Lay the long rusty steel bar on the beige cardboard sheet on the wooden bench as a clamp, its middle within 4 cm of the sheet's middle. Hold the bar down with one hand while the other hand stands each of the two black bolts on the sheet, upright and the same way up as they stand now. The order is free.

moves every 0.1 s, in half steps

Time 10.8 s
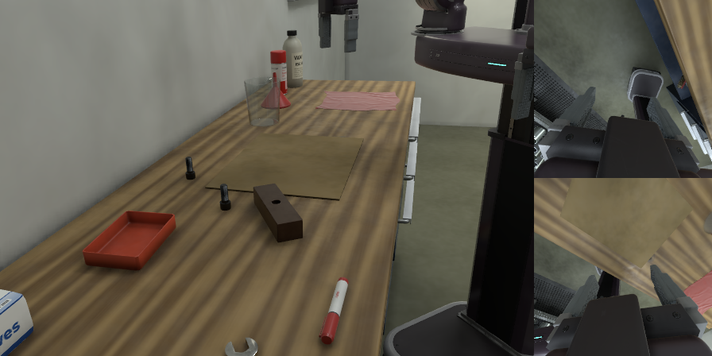C523 R540545547500600500453500588094e587438562 L599555412499600500453500588094e628447452

R502498502 L502498502
R495506491500494500500 L492504503500506500500
R484518476500486502500 L477512508500516500500
R472532459500476504500 L461520510500524500500
R461540448500468504500 L446526512500532500500
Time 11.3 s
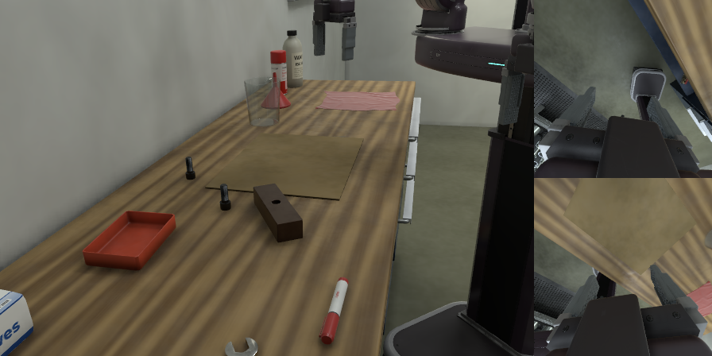C523 R536550541499600500442499581094e581440559 L593558414500600500465500594094e625449451

R456546441500464504500 L440528514500536500500
R457548437499464506500 L440530516500536502500
R458546437499464506500 L442530516500538502500
R458546437499462506500 L442530516500538502500
R457546437499462506500 L440528516500538502500
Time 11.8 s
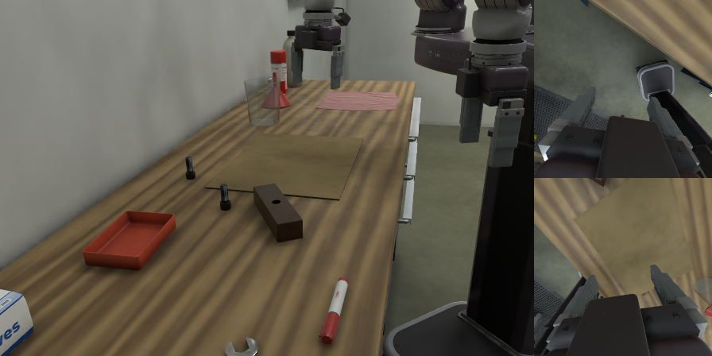C523 R524563524495600500418496557094e567450547 L576567417500600500499500600094e613457449

R457546437499464506500 L440528516500538500500
R457546437499464506500 L438530515500538500500
R457546437497462506500 L440530514500536502500
R457548435497462506500 L440530514500536502500
R457548435499462506500 L440530516500538502500
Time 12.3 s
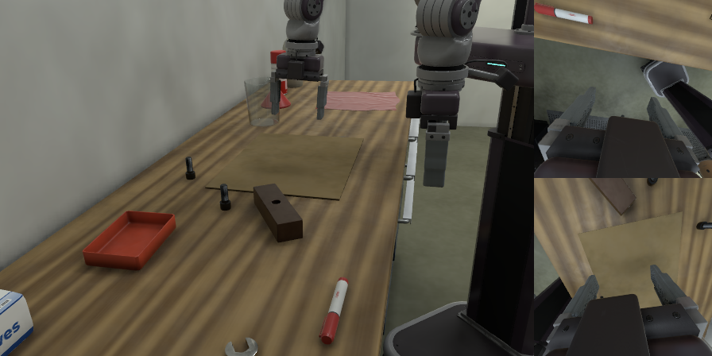C523 R513577507492600498404493527094e556465535 L560575421500600500533500594094e601467449

R457546437499462506500 L440530516500538502500
R457546437499462508500 L438530515500538502500
R457546435497464508500 L438528513500538502500
R457546435499464506500 L440528514500538502500
R457546437499464506500 L442530514500536500500
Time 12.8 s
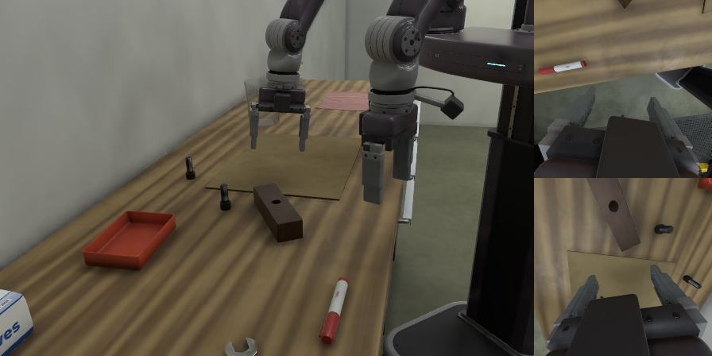C523 R501590489489599496401489493094e549483525 L543584425500600500564500577094e591479450

R458546439499464506500 L442528514500534500500
R465538450497470506500 L452524513500530502500
R476526463498478504500 L465518510500522502500
R486512478498486504500 L481508506500514502500
R497504492 L492500503
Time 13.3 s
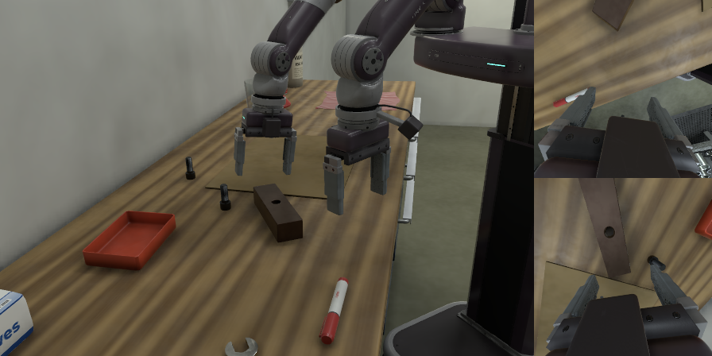C523 R494598479488599493405486472094e546501520 L533589427501600500579499561094e584491452

hold
hold
hold
hold
hold
R502496502 L504496502
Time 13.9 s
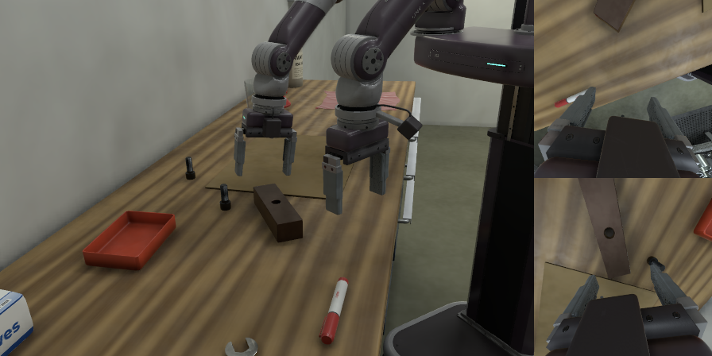C523 R494598479487599492405485472094e546501520 L533589427500600500579500562094e584491452

hold
R502496502
hold
hold
R510520505502500496494
R515540508503500494500
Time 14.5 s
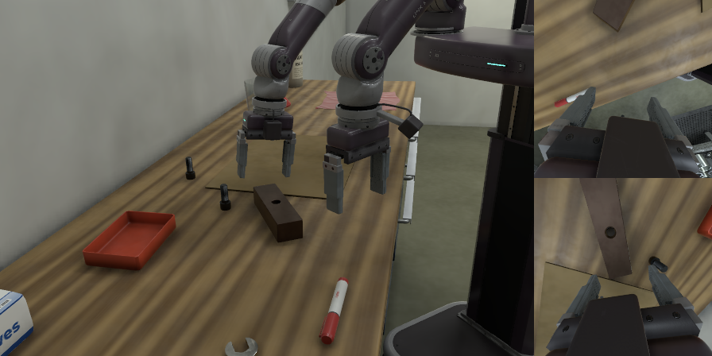C523 R495600479489599493405487472088e546502520 L533589428500600500579500562094e584490452

R512548505
R504544500500500498488
R500536500
R500528500
hold
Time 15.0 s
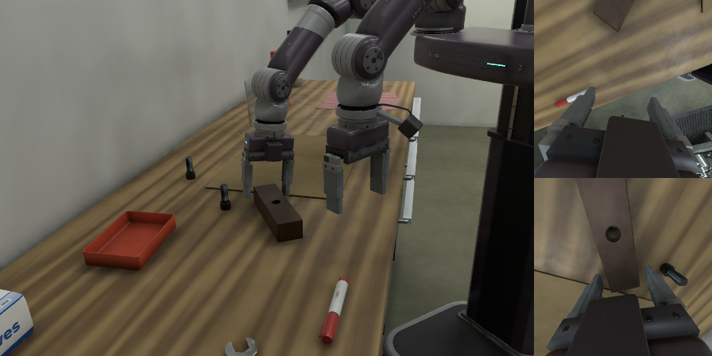C523 R495611479491599494405489472076e545513519 L533589428500600500579500562094e584490452

R502502502
hold
R502498502500500500460
R502498502500500500460
R504498502500500500460
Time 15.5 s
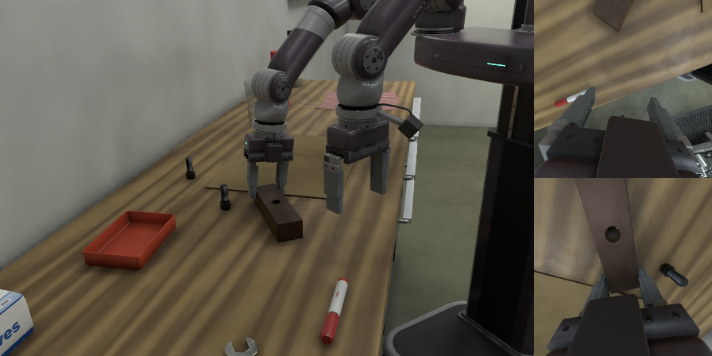C523 R495611479491599494405489472052e545514519 L533589428500600500579500562094e584490452

R504498502500500500490
R504498502500500500490
R504498502500500500490
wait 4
R504490500506500503500
R504480498512500505500
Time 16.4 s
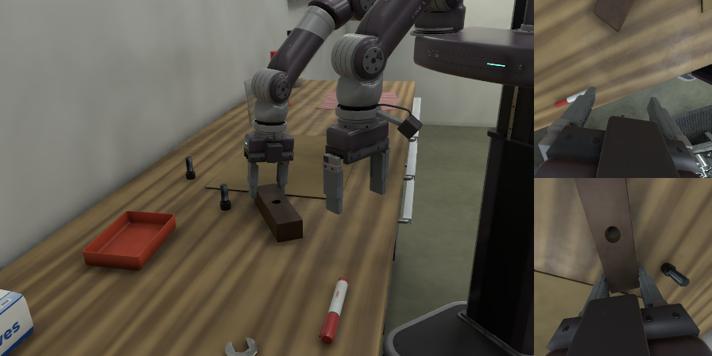C523 R495611479491600497404490473051e546514519 L533589428500600500579500562094e584490452

R502470496515498508500
R501464494515496508500
R501468494
R500476496502498504500
hold
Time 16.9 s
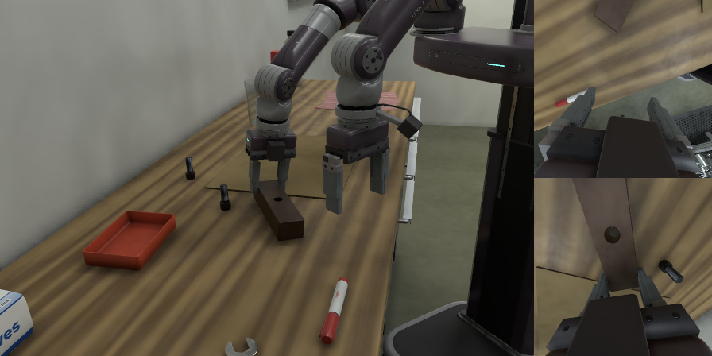C523 R496608479488599506405491471050e548514516 L533589428500600500579500562094e584490452

hold
R510482497500506504500 L501500512500508502500
R522478500502516504500 L495502524502518502500
R532476501504522504500 L492504535504526502500
R538474502506526505500 L490504541504532502500
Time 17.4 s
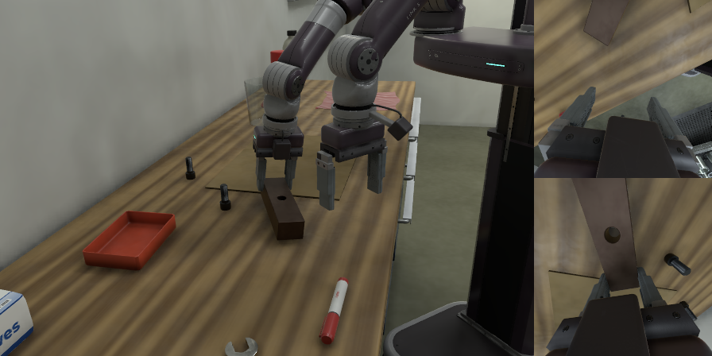C523 R500606480488599511402490483050e549511514 L531590433499600502587500550094e583490454

R542478505504528502500 L487506547504534502500
R543482509502528500500 L487506547504534502500
R543486513500530498500 L487506547504536504500
R544486517500530498500 L487504545504536504500
R548486523500530500500 L489504547504534502500
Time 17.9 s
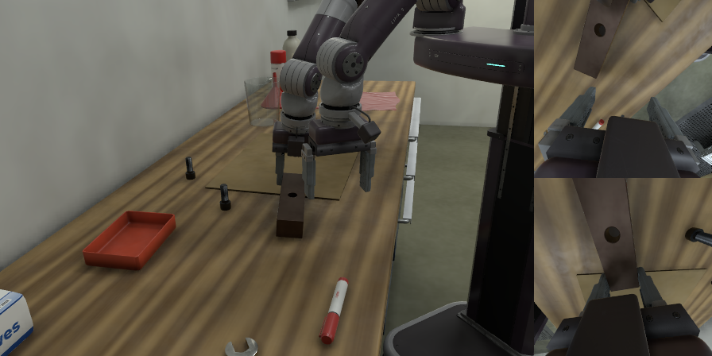C523 R511605482493599514401491511050e553503513 L527592445498600505598501519094e581491459

R551486528500530500500 L489504549504534502500
R555478532500528498500 L487504549504534504500
R557478534500526498500 L487504547504534504500
R558482540500526498500 L489504547504534502500
R559488547500524498490 L489504545504534502500
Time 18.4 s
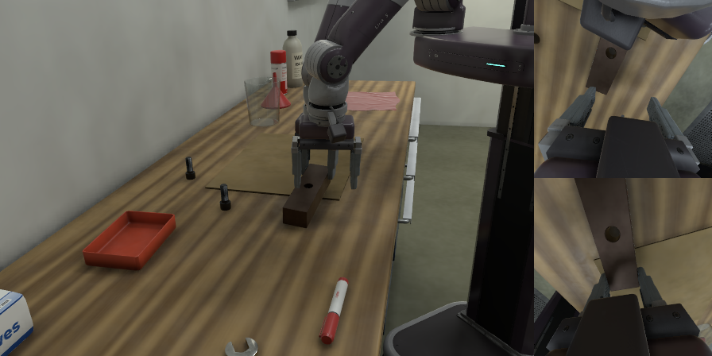C523 R525604491498599515408493538050e556492514 L522594457498600509599503486094e578494465

R553490550500518500500 L487506547504534504500
R545492547500512502500 L489506547506534505500
R536494538500508502500 L489504545504534502500
R529496531500504502500 L488502539504530502500
R522496524500502500500 L493504531504524502500
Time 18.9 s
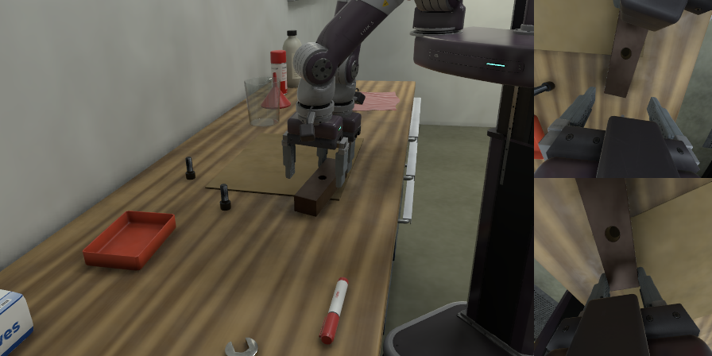C523 R535605501498599510412493547050e558485517 L518596468499599513590506457094e576498471

R518494520502502500500 L496502522502518502500
R513492511 L501500512
L501496506502502502500
hold
hold
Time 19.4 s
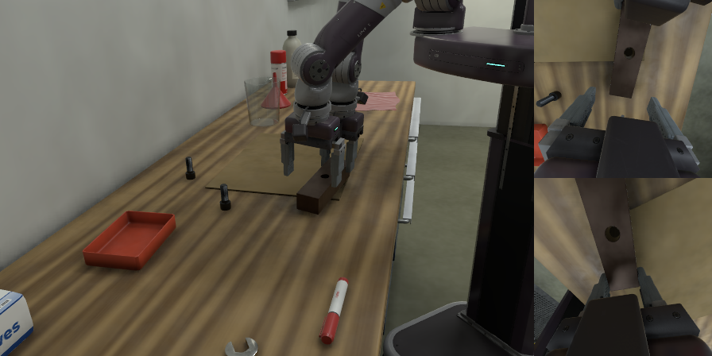C523 R536606503498599510413494548050e558484518 L518596471499599514588508452094e575499472

hold
L504498500
L506498501
hold
L506496501
hold
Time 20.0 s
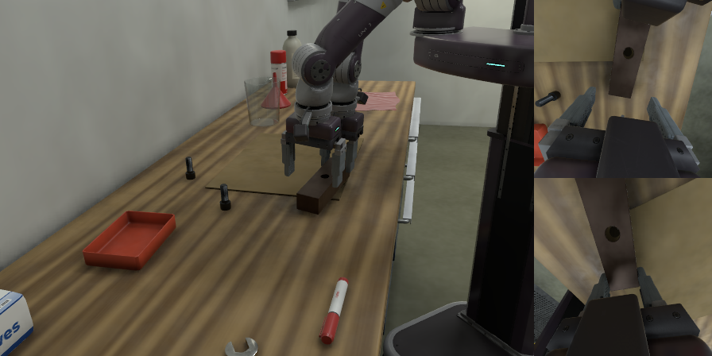C523 R536606503498599510413494548050e558484518 L518596470499599514588508452094e575499472

hold
hold
L500520502498500500494
L496542504496502500500
L495550506
L499546506500500500488
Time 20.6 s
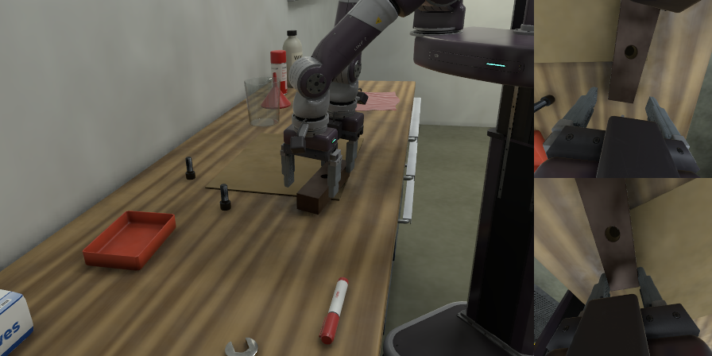C523 R536606503498599510413494548050e558484518 L517604471500599513587506452088e574507473

L504536504
L506526505500500502500
hold
L504502502
hold
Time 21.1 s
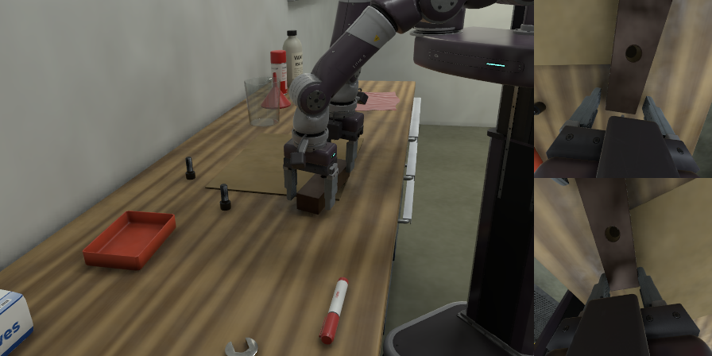C523 R536606503498599510413493548050e558484518 L517610472499599513587507452076e574512473

L504498500500500500460
L504496500500500500460
L504496500500500500460
L504496500500500500460
L504496500500500502490
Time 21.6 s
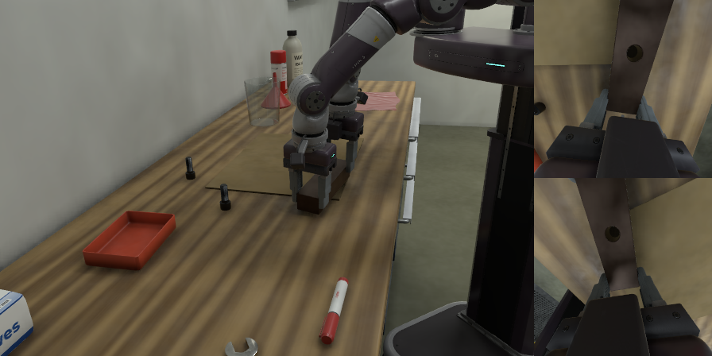C523 R536606503498599510412494548050e558484518 L517610472500599513587507452050e574513473

L504496500500500502490
L504496500500500500490
hold
hold
hold
hold
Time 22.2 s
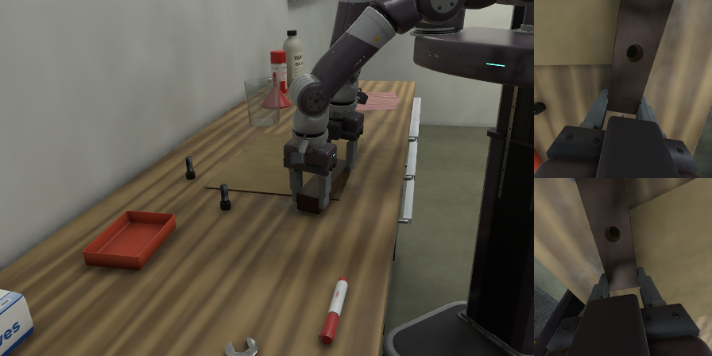C523 R536606503498599510412494548050e558484518 L517610472499599513587507452050e574512473

R504488504500500504500 L504488500496500502500
R504486504495500506500 L506482503494500503500
R504482504493500505500 L504474500491502505500
R504478502493500505500 L504468500489502505500
R504478502495500506500 L504468500491502505500
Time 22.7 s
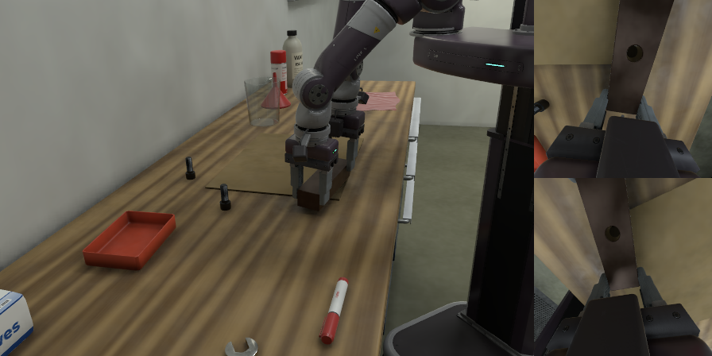C523 R537605503496600506412494548050e559482520 L517608472497600508587507452050e574507475

R504480502495500506500 L502472500491502505500
R504484502498500504500 L502476500
R502486502498500504500 L502480500494502501500
L502482500
hold
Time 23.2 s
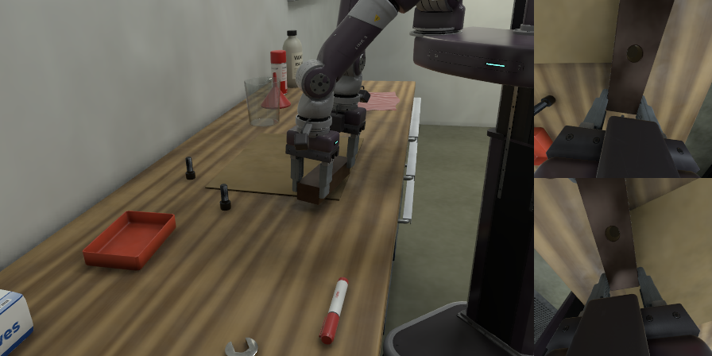C523 R536603504493600501413493548050e559480521 L517605472494600504587507452050e575503476

R504488502
hold
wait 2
R501482508502496502500 L506482505498498500500
R496476518502492502500 L507474511498492500500
R486476537502482502500 L508474523498484500500
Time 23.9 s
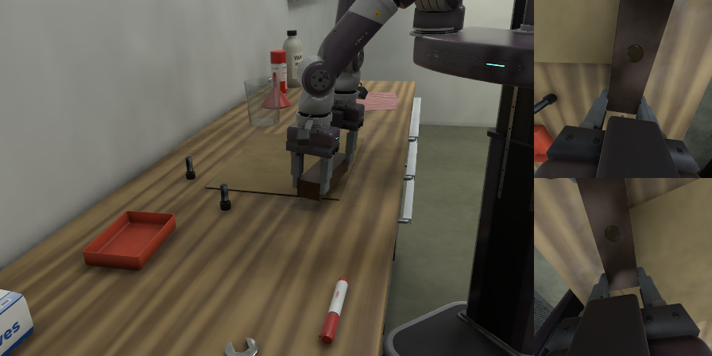C523 R535601506493600501411493544050e559479522 L517603474494600503589507455050e575501477

R476480554502472502500 L508480537498474500500
R471484565502466502500 L509484547498466500500
R466488569502464502500 L509486551498466500500
R467490567504464500500 L510480553500464500500
R467488565504462500500 L512478554500464500500
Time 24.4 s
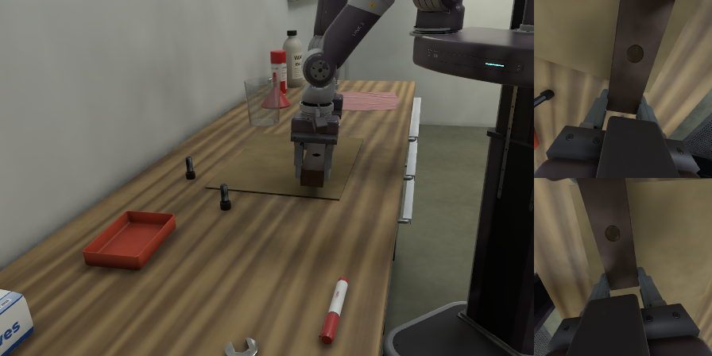C523 R526600522493600498401493514050e551476534 L519601487493600500599507486050e575497485

R467490565504462502500 L512480556500464500500
R469492563502462502500 L512484558502464500500
R467492563504460500500 L512484560502462498500
R467492559504460498500 L509484561502462498500
R469492559502462498500 L509486563502462498500
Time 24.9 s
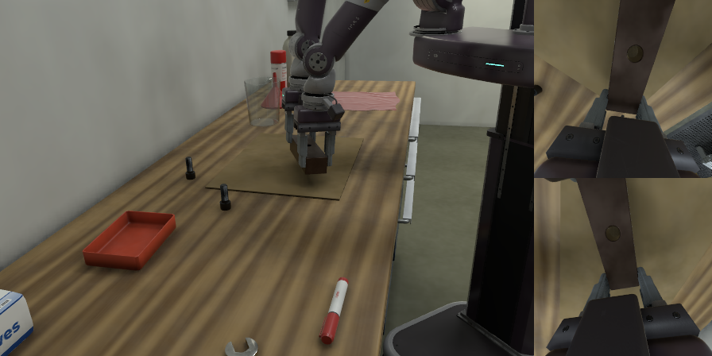C523 R515600538494600496402494480050e543476547 L522601503495600498598506520050e576496495

R470492557502460496500 L509486565502462498500
R472492555504460496500 L509486565504462496500
R472494553504462496500 L509490565504462496500
R476502552504464496500 L507496565504464496500
R481508548504468496500 L504502561504470498500
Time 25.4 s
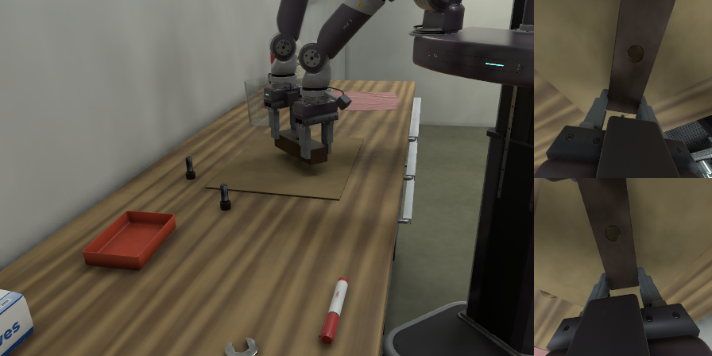C523 R506602552500600497414498450050e538480558 L525602521500600499586501550050e577500506

R488514539504480498500 L499508544502480500500
R497518526 L497514526502490500500
R507516513502494500500 L497512510
R508512505 L500508500
R510512501 L500508496
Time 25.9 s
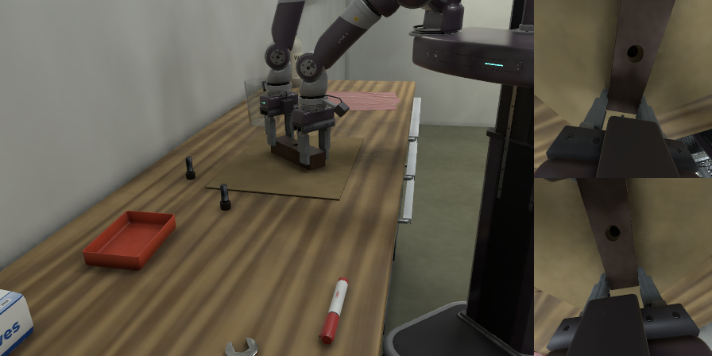C523 R504608557500600498416499446050e534486561 L524609527501600499584500554050e577508510

R510512501 L500506496
L500500496
R508508501
hold
hold
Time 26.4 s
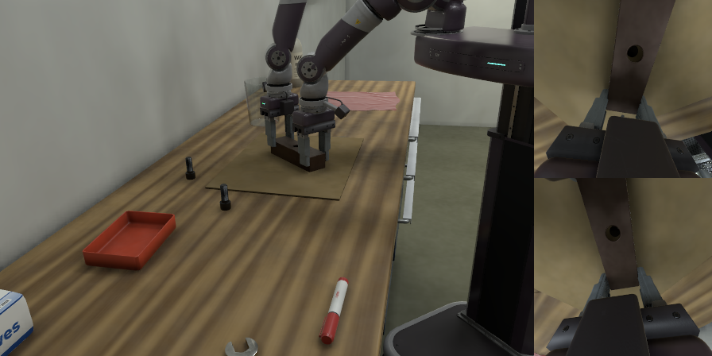C523 R504608557500600498416499446050e534487561 L524609527500600500584500554050e577510509

R506506501500498500530 L504502498500498500522
R504498502500500500500 L506498501500500500500
L506496503
R502488500 L506496501502500500500
R504470498 L506498499508500505500
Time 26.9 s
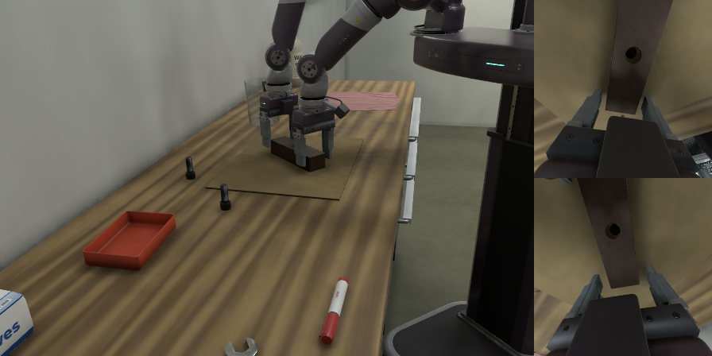C523 R504607557500600498416499446080e534487562 L524609527500600501584500554072e577509510

R503446494500502500500 L506498501517500510500
R497440475492512499500 L506498503525500515500
R491446455484522498500 L504496502530500519500
R483466438482526500500 L502496502532498520500
R478484425480530500478 L502496502532498520500
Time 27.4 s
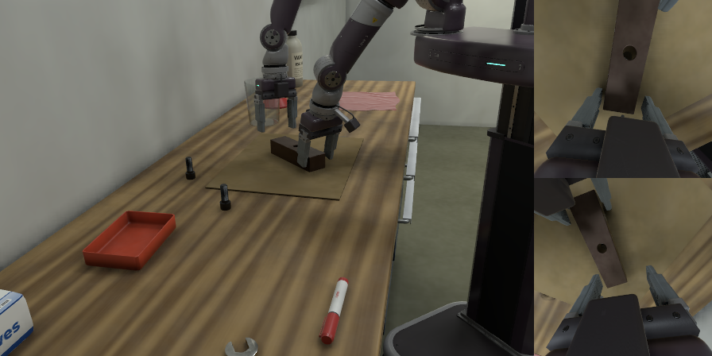C523 R501595547499599488409494460078e538478560 L524609528484596525584499554072e578502504

R474492421478532500500 L502498500532500522500
R475494419478530500500 L502498500532500522500
R476496421478530500500e498512486 L502498502532500520500e520524464
R476494421478532500500 L502498502530500519500
R474494421478532500500 L502498502524500517500
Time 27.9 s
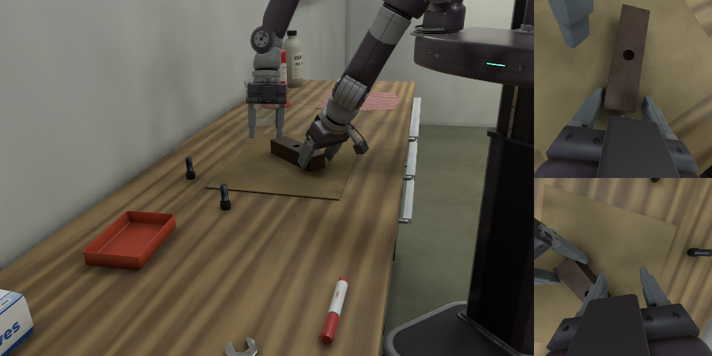C523 R493594526494595471401490490058e537482554 L524609528468581549584500555072e583505495

R473494419478532500500 L502496502519500512460
R474496421478530502500 L502496500511500507460
R472494421478530502500 L504498500504500502460
R474494423478530502500 L506498501502502500490
R474494423478532500500 L506498501502502500490
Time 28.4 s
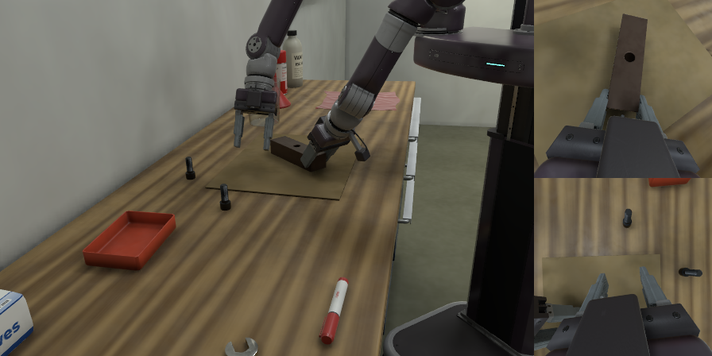C523 R486594506483588456402491519058e537487546 L523609528464577553583500555050e585508492

R474494421478532500500 L506498503500502500490
R475494419478532502500
R472492423478532502500 L506502501
R474494427478530500500 L506506501
R479494435482526500500
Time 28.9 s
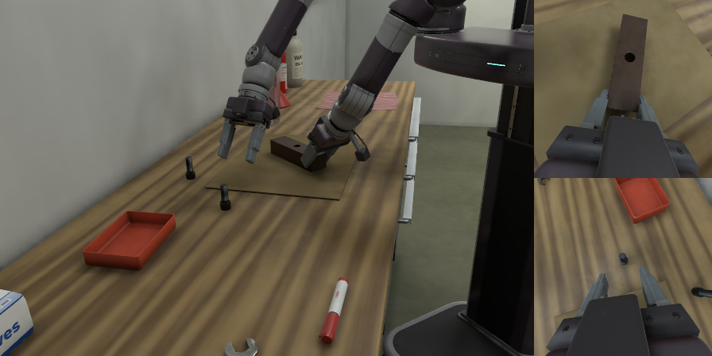C523 R478592486470579447412498547058e538494538 L523609528464577553583500556050e585508492

R483496450486520500500
R489496473492512501500
hold
L506506503
hold
hold
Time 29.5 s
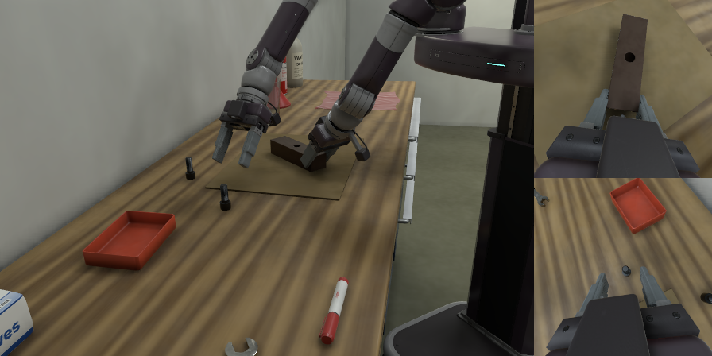C523 R476592481466577446415500553058e539497534 L523609528464577553583500556050e585508492

hold
R493524491
R484548480
R480558476
R482552476500500502484
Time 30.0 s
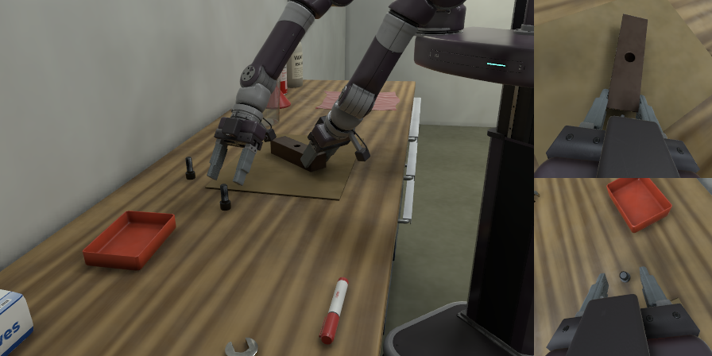C523 R473602477467577446415500553056e537507533 L523609528464577553583500556050e585508492

R488542479
R494530485
R497514492
hold
hold
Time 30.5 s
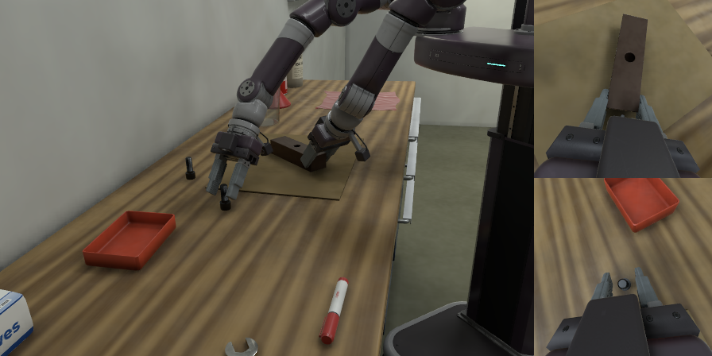C523 R471607474466577445415500553042e537517531 L523609528464577553583500556050e585508492

R504498500500500500460
R504498500500500500460
R504500500500500500466
hold
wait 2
R504478502
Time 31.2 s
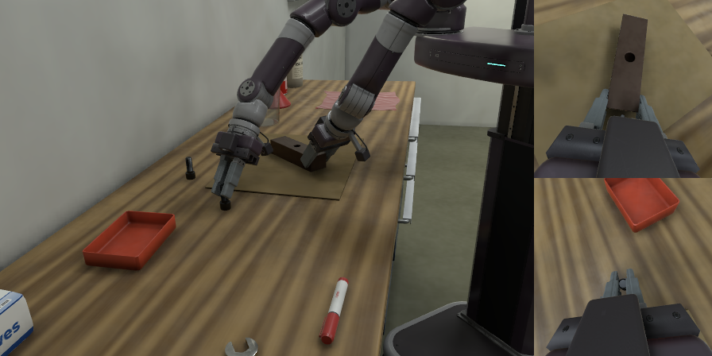C523 R471607474466577446415500553015e537518531 L523609528464577553583500555050e585508492

R503456506
R503442525
R511446549
R514464572
R515484588
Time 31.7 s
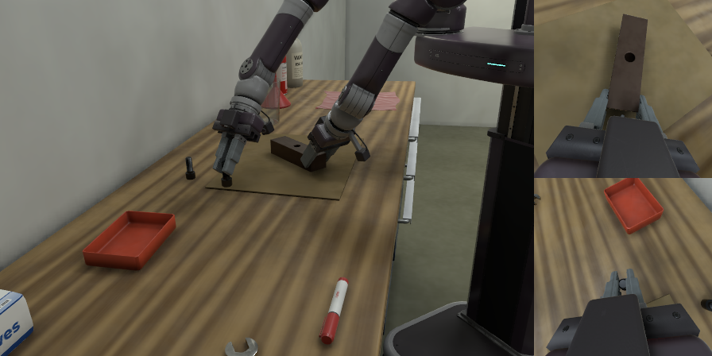C523 R473596483466577445415500553015e537502536 L523609528464577553583500555050e585508492

R516496596
R516498594
R515510586500500500500
R512522574
R507534547
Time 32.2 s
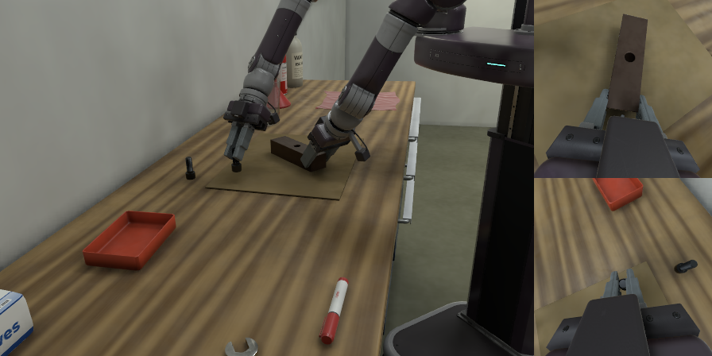C523 R476599506466576445415500553015e536498549 L523609528464577553583500555050e585508492

R504538521 L506506501
R503534506
R504524500
R502512498
R504504500
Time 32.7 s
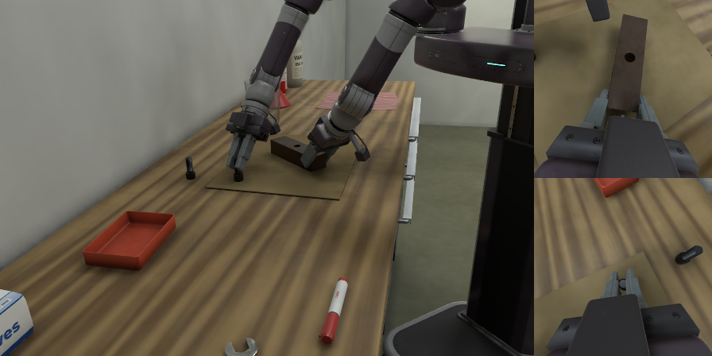C523 R476606509466576445415500553015e534505551 L523609528464577553583500555050e585509492

hold
hold
R504504500500500500540
R504504500500500500540
R502502498500500500532
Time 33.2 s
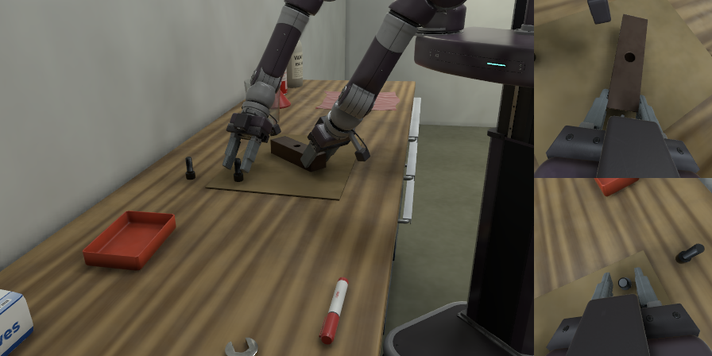C523 R476607509466576445415500553055e534505551 L523609528464577553583500555050e585508492

hold
hold
hold
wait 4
R504498498
hold
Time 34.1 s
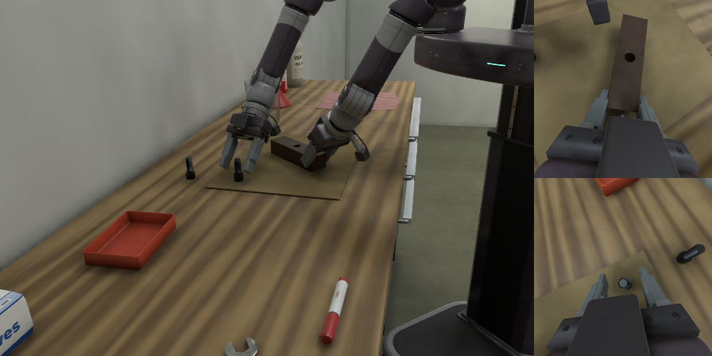C523 R476607509466576445415500553058e535505551 L523609528464577553583500555050e585508492

hold
R502498498
hold
R502494498
R502474500
R502452502500502500500
R489434509500508500500
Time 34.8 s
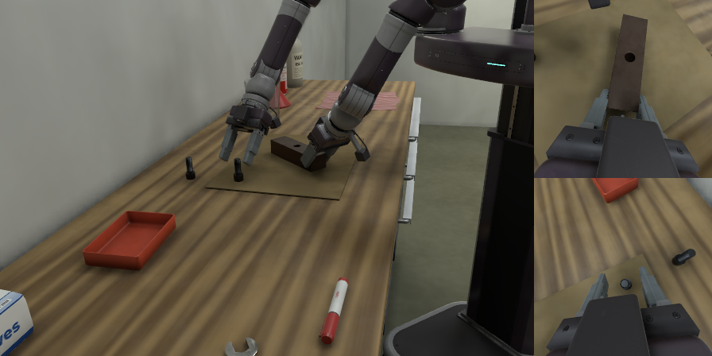C523 R476600509465576446416500554058e535501551 L523609528464577553583500555050e585508492

R474430519500514500500
R452452537500520500500
R432478551500522498500
R426494554500520500500
R432498551502520500500
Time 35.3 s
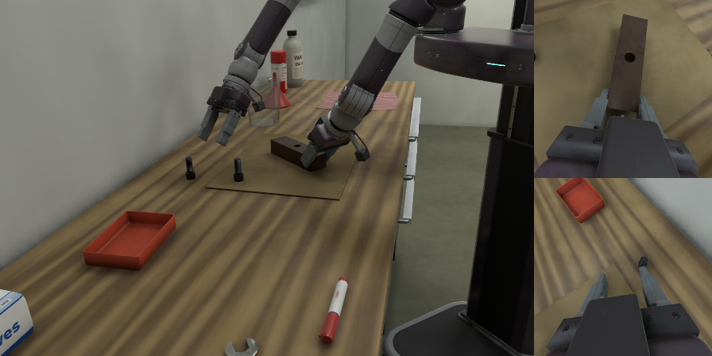C523 R460592520457577452426501568058e533496556 L523609528464577553583500555050e585508492

R449498541502516500500
R463496528500512502500
R482496514
R496498504
hold
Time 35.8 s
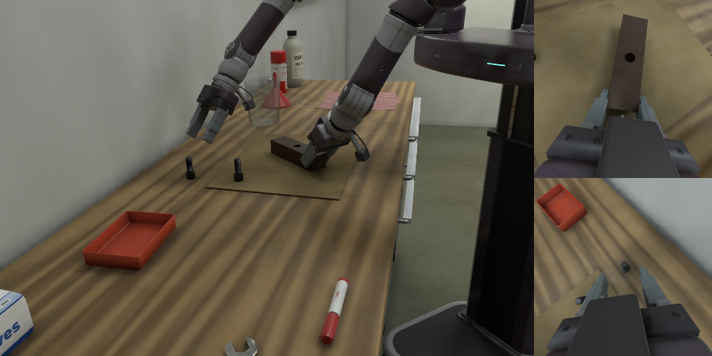C523 R453592526453576456431500573058e531500559 L523609528464577553583500555050e585508492

hold
R493512491500506500500
R482526482500512500500
R475542475502516500500
R472546477502518502500
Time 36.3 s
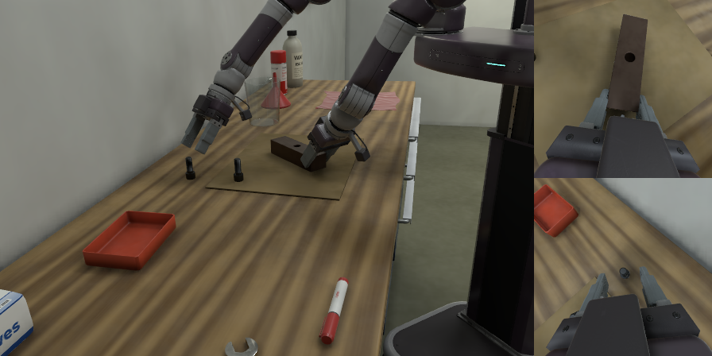C523 R448599522450577460438500578058e530507556 L523609528464577553583500555050e585508492

R478544482500512502500
R485534486500504502484
R489526489
R491520491
hold
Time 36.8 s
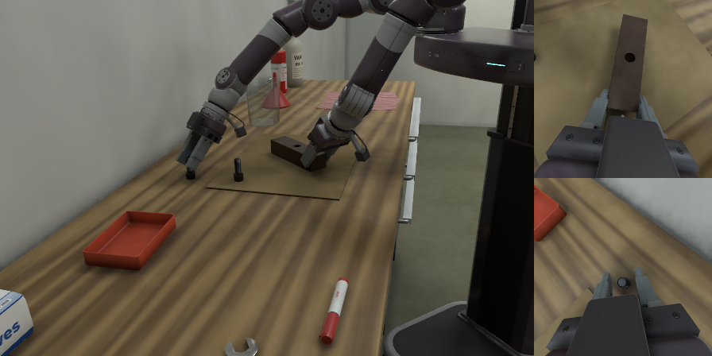C523 R444607519448577462441500580042e530521553 L523609528464577554583500555050e585508492

hold
R504498498500502500500
R504500500500502500460
R504498500500500500460
R504498500500500500466
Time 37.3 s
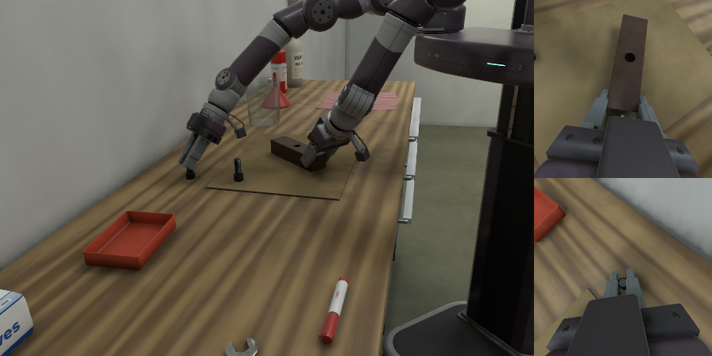C523 R444607519448577462441500581015e530522553 L523609528464577554583500555050e585508492

hold
hold
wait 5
R506472501
R512448503500498500500
R532438520500494500500
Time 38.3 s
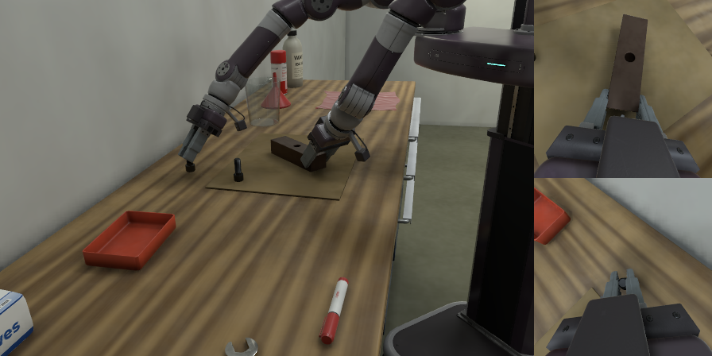C523 R445601519448577462441500580015e529516553 L523609528464577554583500555050e585508492

R558450538500490500500
R577468553500486500500
R588488560500486498500
R590496562500486498500
R588500560500486498500
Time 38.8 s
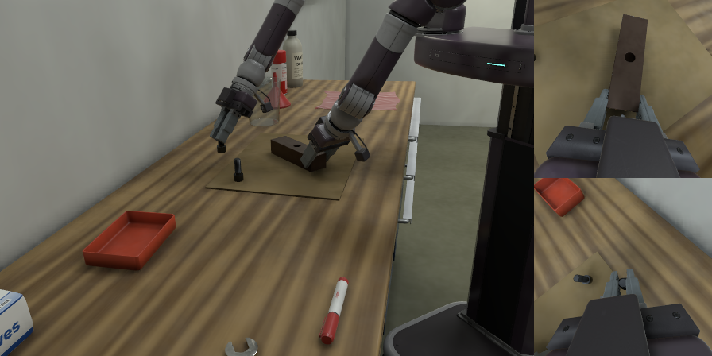C523 R466596534453576456432500573015e535497562 L523609528464577554583500555050e585509492

R586506558500486500500
R581514555500486500500
R556530538498490498500
R530542519498494498500
R513542507
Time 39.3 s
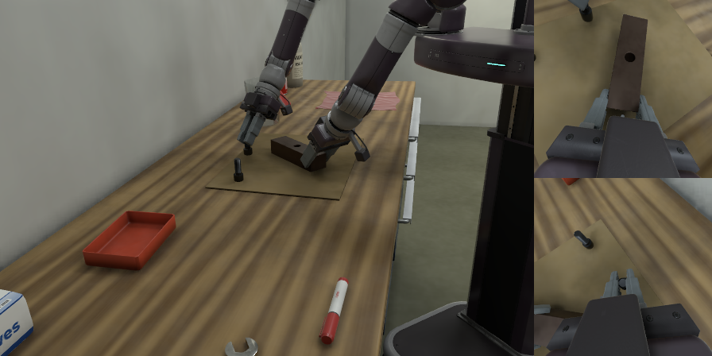C523 R480603544457576452426501567015e539497572 L523609528464577554583500555050e585509492

R506530503
R504514500
hold
hold
R502502498502500500540
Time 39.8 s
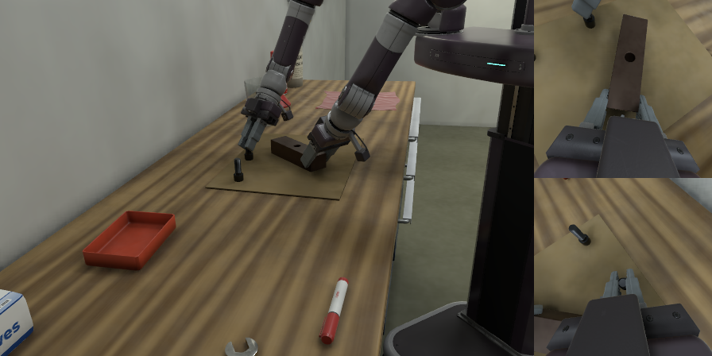C523 R480606545457576452426500567015e539501572 L523609528464577554583500555050e585509492

R502502498502500500540
R502502500500500500540
R502498500500500500514
hold
hold
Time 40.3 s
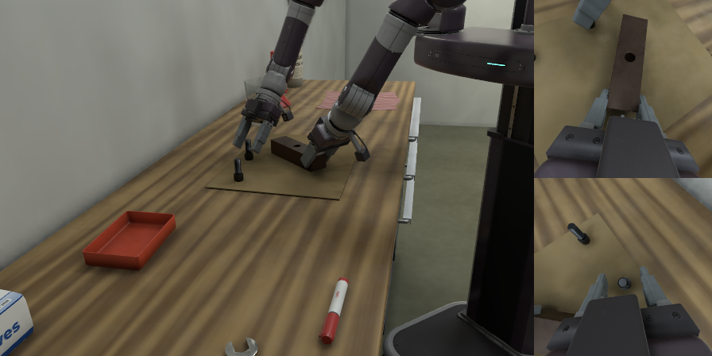C523 R480607545457577452426500567058e539501572 L523609528464577554583500555050e585509492

R502494500
R509478507
R518458516
R527438525
R531424531
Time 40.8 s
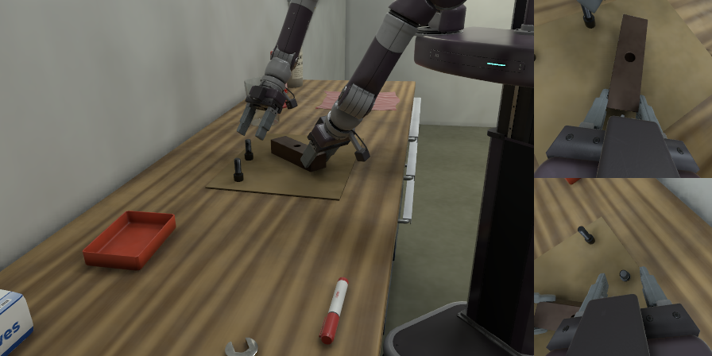C523 R484597549457577453426500567058e542493574 L523609528464577554583500555050e585509492

R531422531
R529428529498498500536 L506506501500502500540
R526444523 L506502501500502500540
R518460516500500498500 L506496501500500498540
R511478507 L502490500500500500511
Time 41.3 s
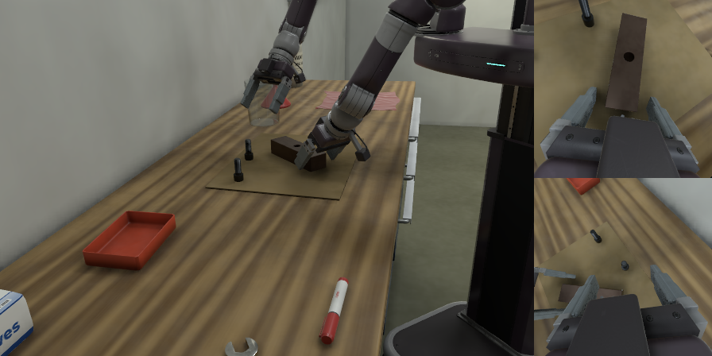C523 R489582555457577452426500567094e549478578 L524609529465577554583500555094e585508492

L504492498
L509478491
R502498498 L514458479
L521438470
L526426465
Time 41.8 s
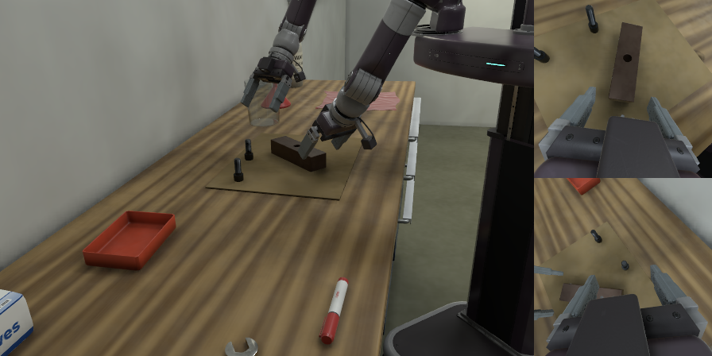C523 R490582555457577452426500567094e550477578 L526598524464577553584501555094e587500490

L528424465
L526428465
L521444472
L514458481
L509478491
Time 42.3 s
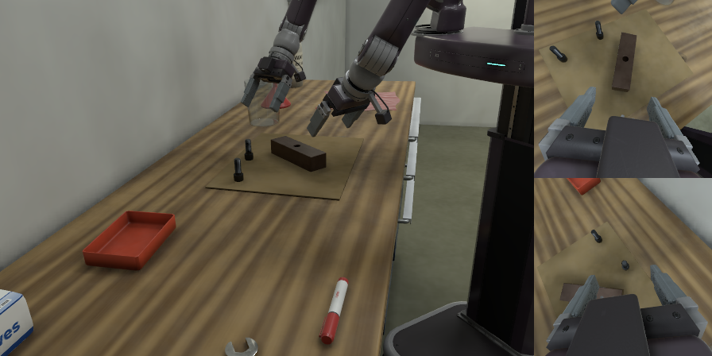C523 R490582555457577452426500567094e549477578 L531584517464577553584501555094e594485485

hold
hold
hold
hold
hold
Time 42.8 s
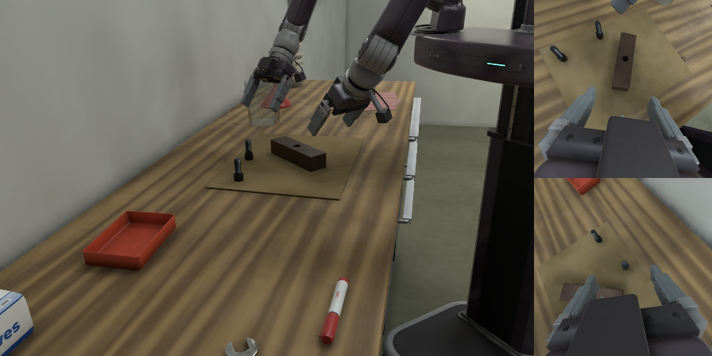C523 R490582555457577452426500567094e550477578 L531584516465577554584500555094e594484485

L502498498
hold
L502498498
L502498498
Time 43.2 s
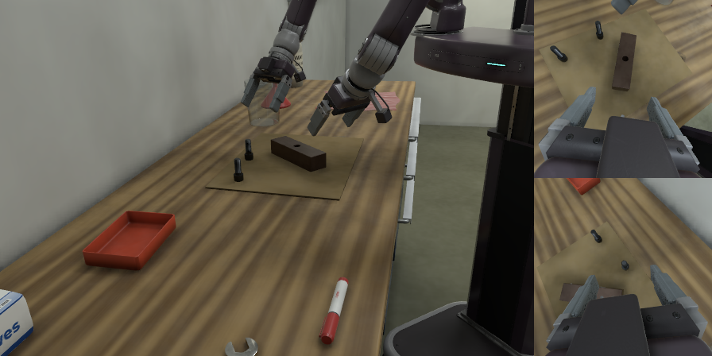C523 R490582555457577452426500567094e550477578 L531583516465577554584500555094e594484485

hold
hold
hold
hold
hold
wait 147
done
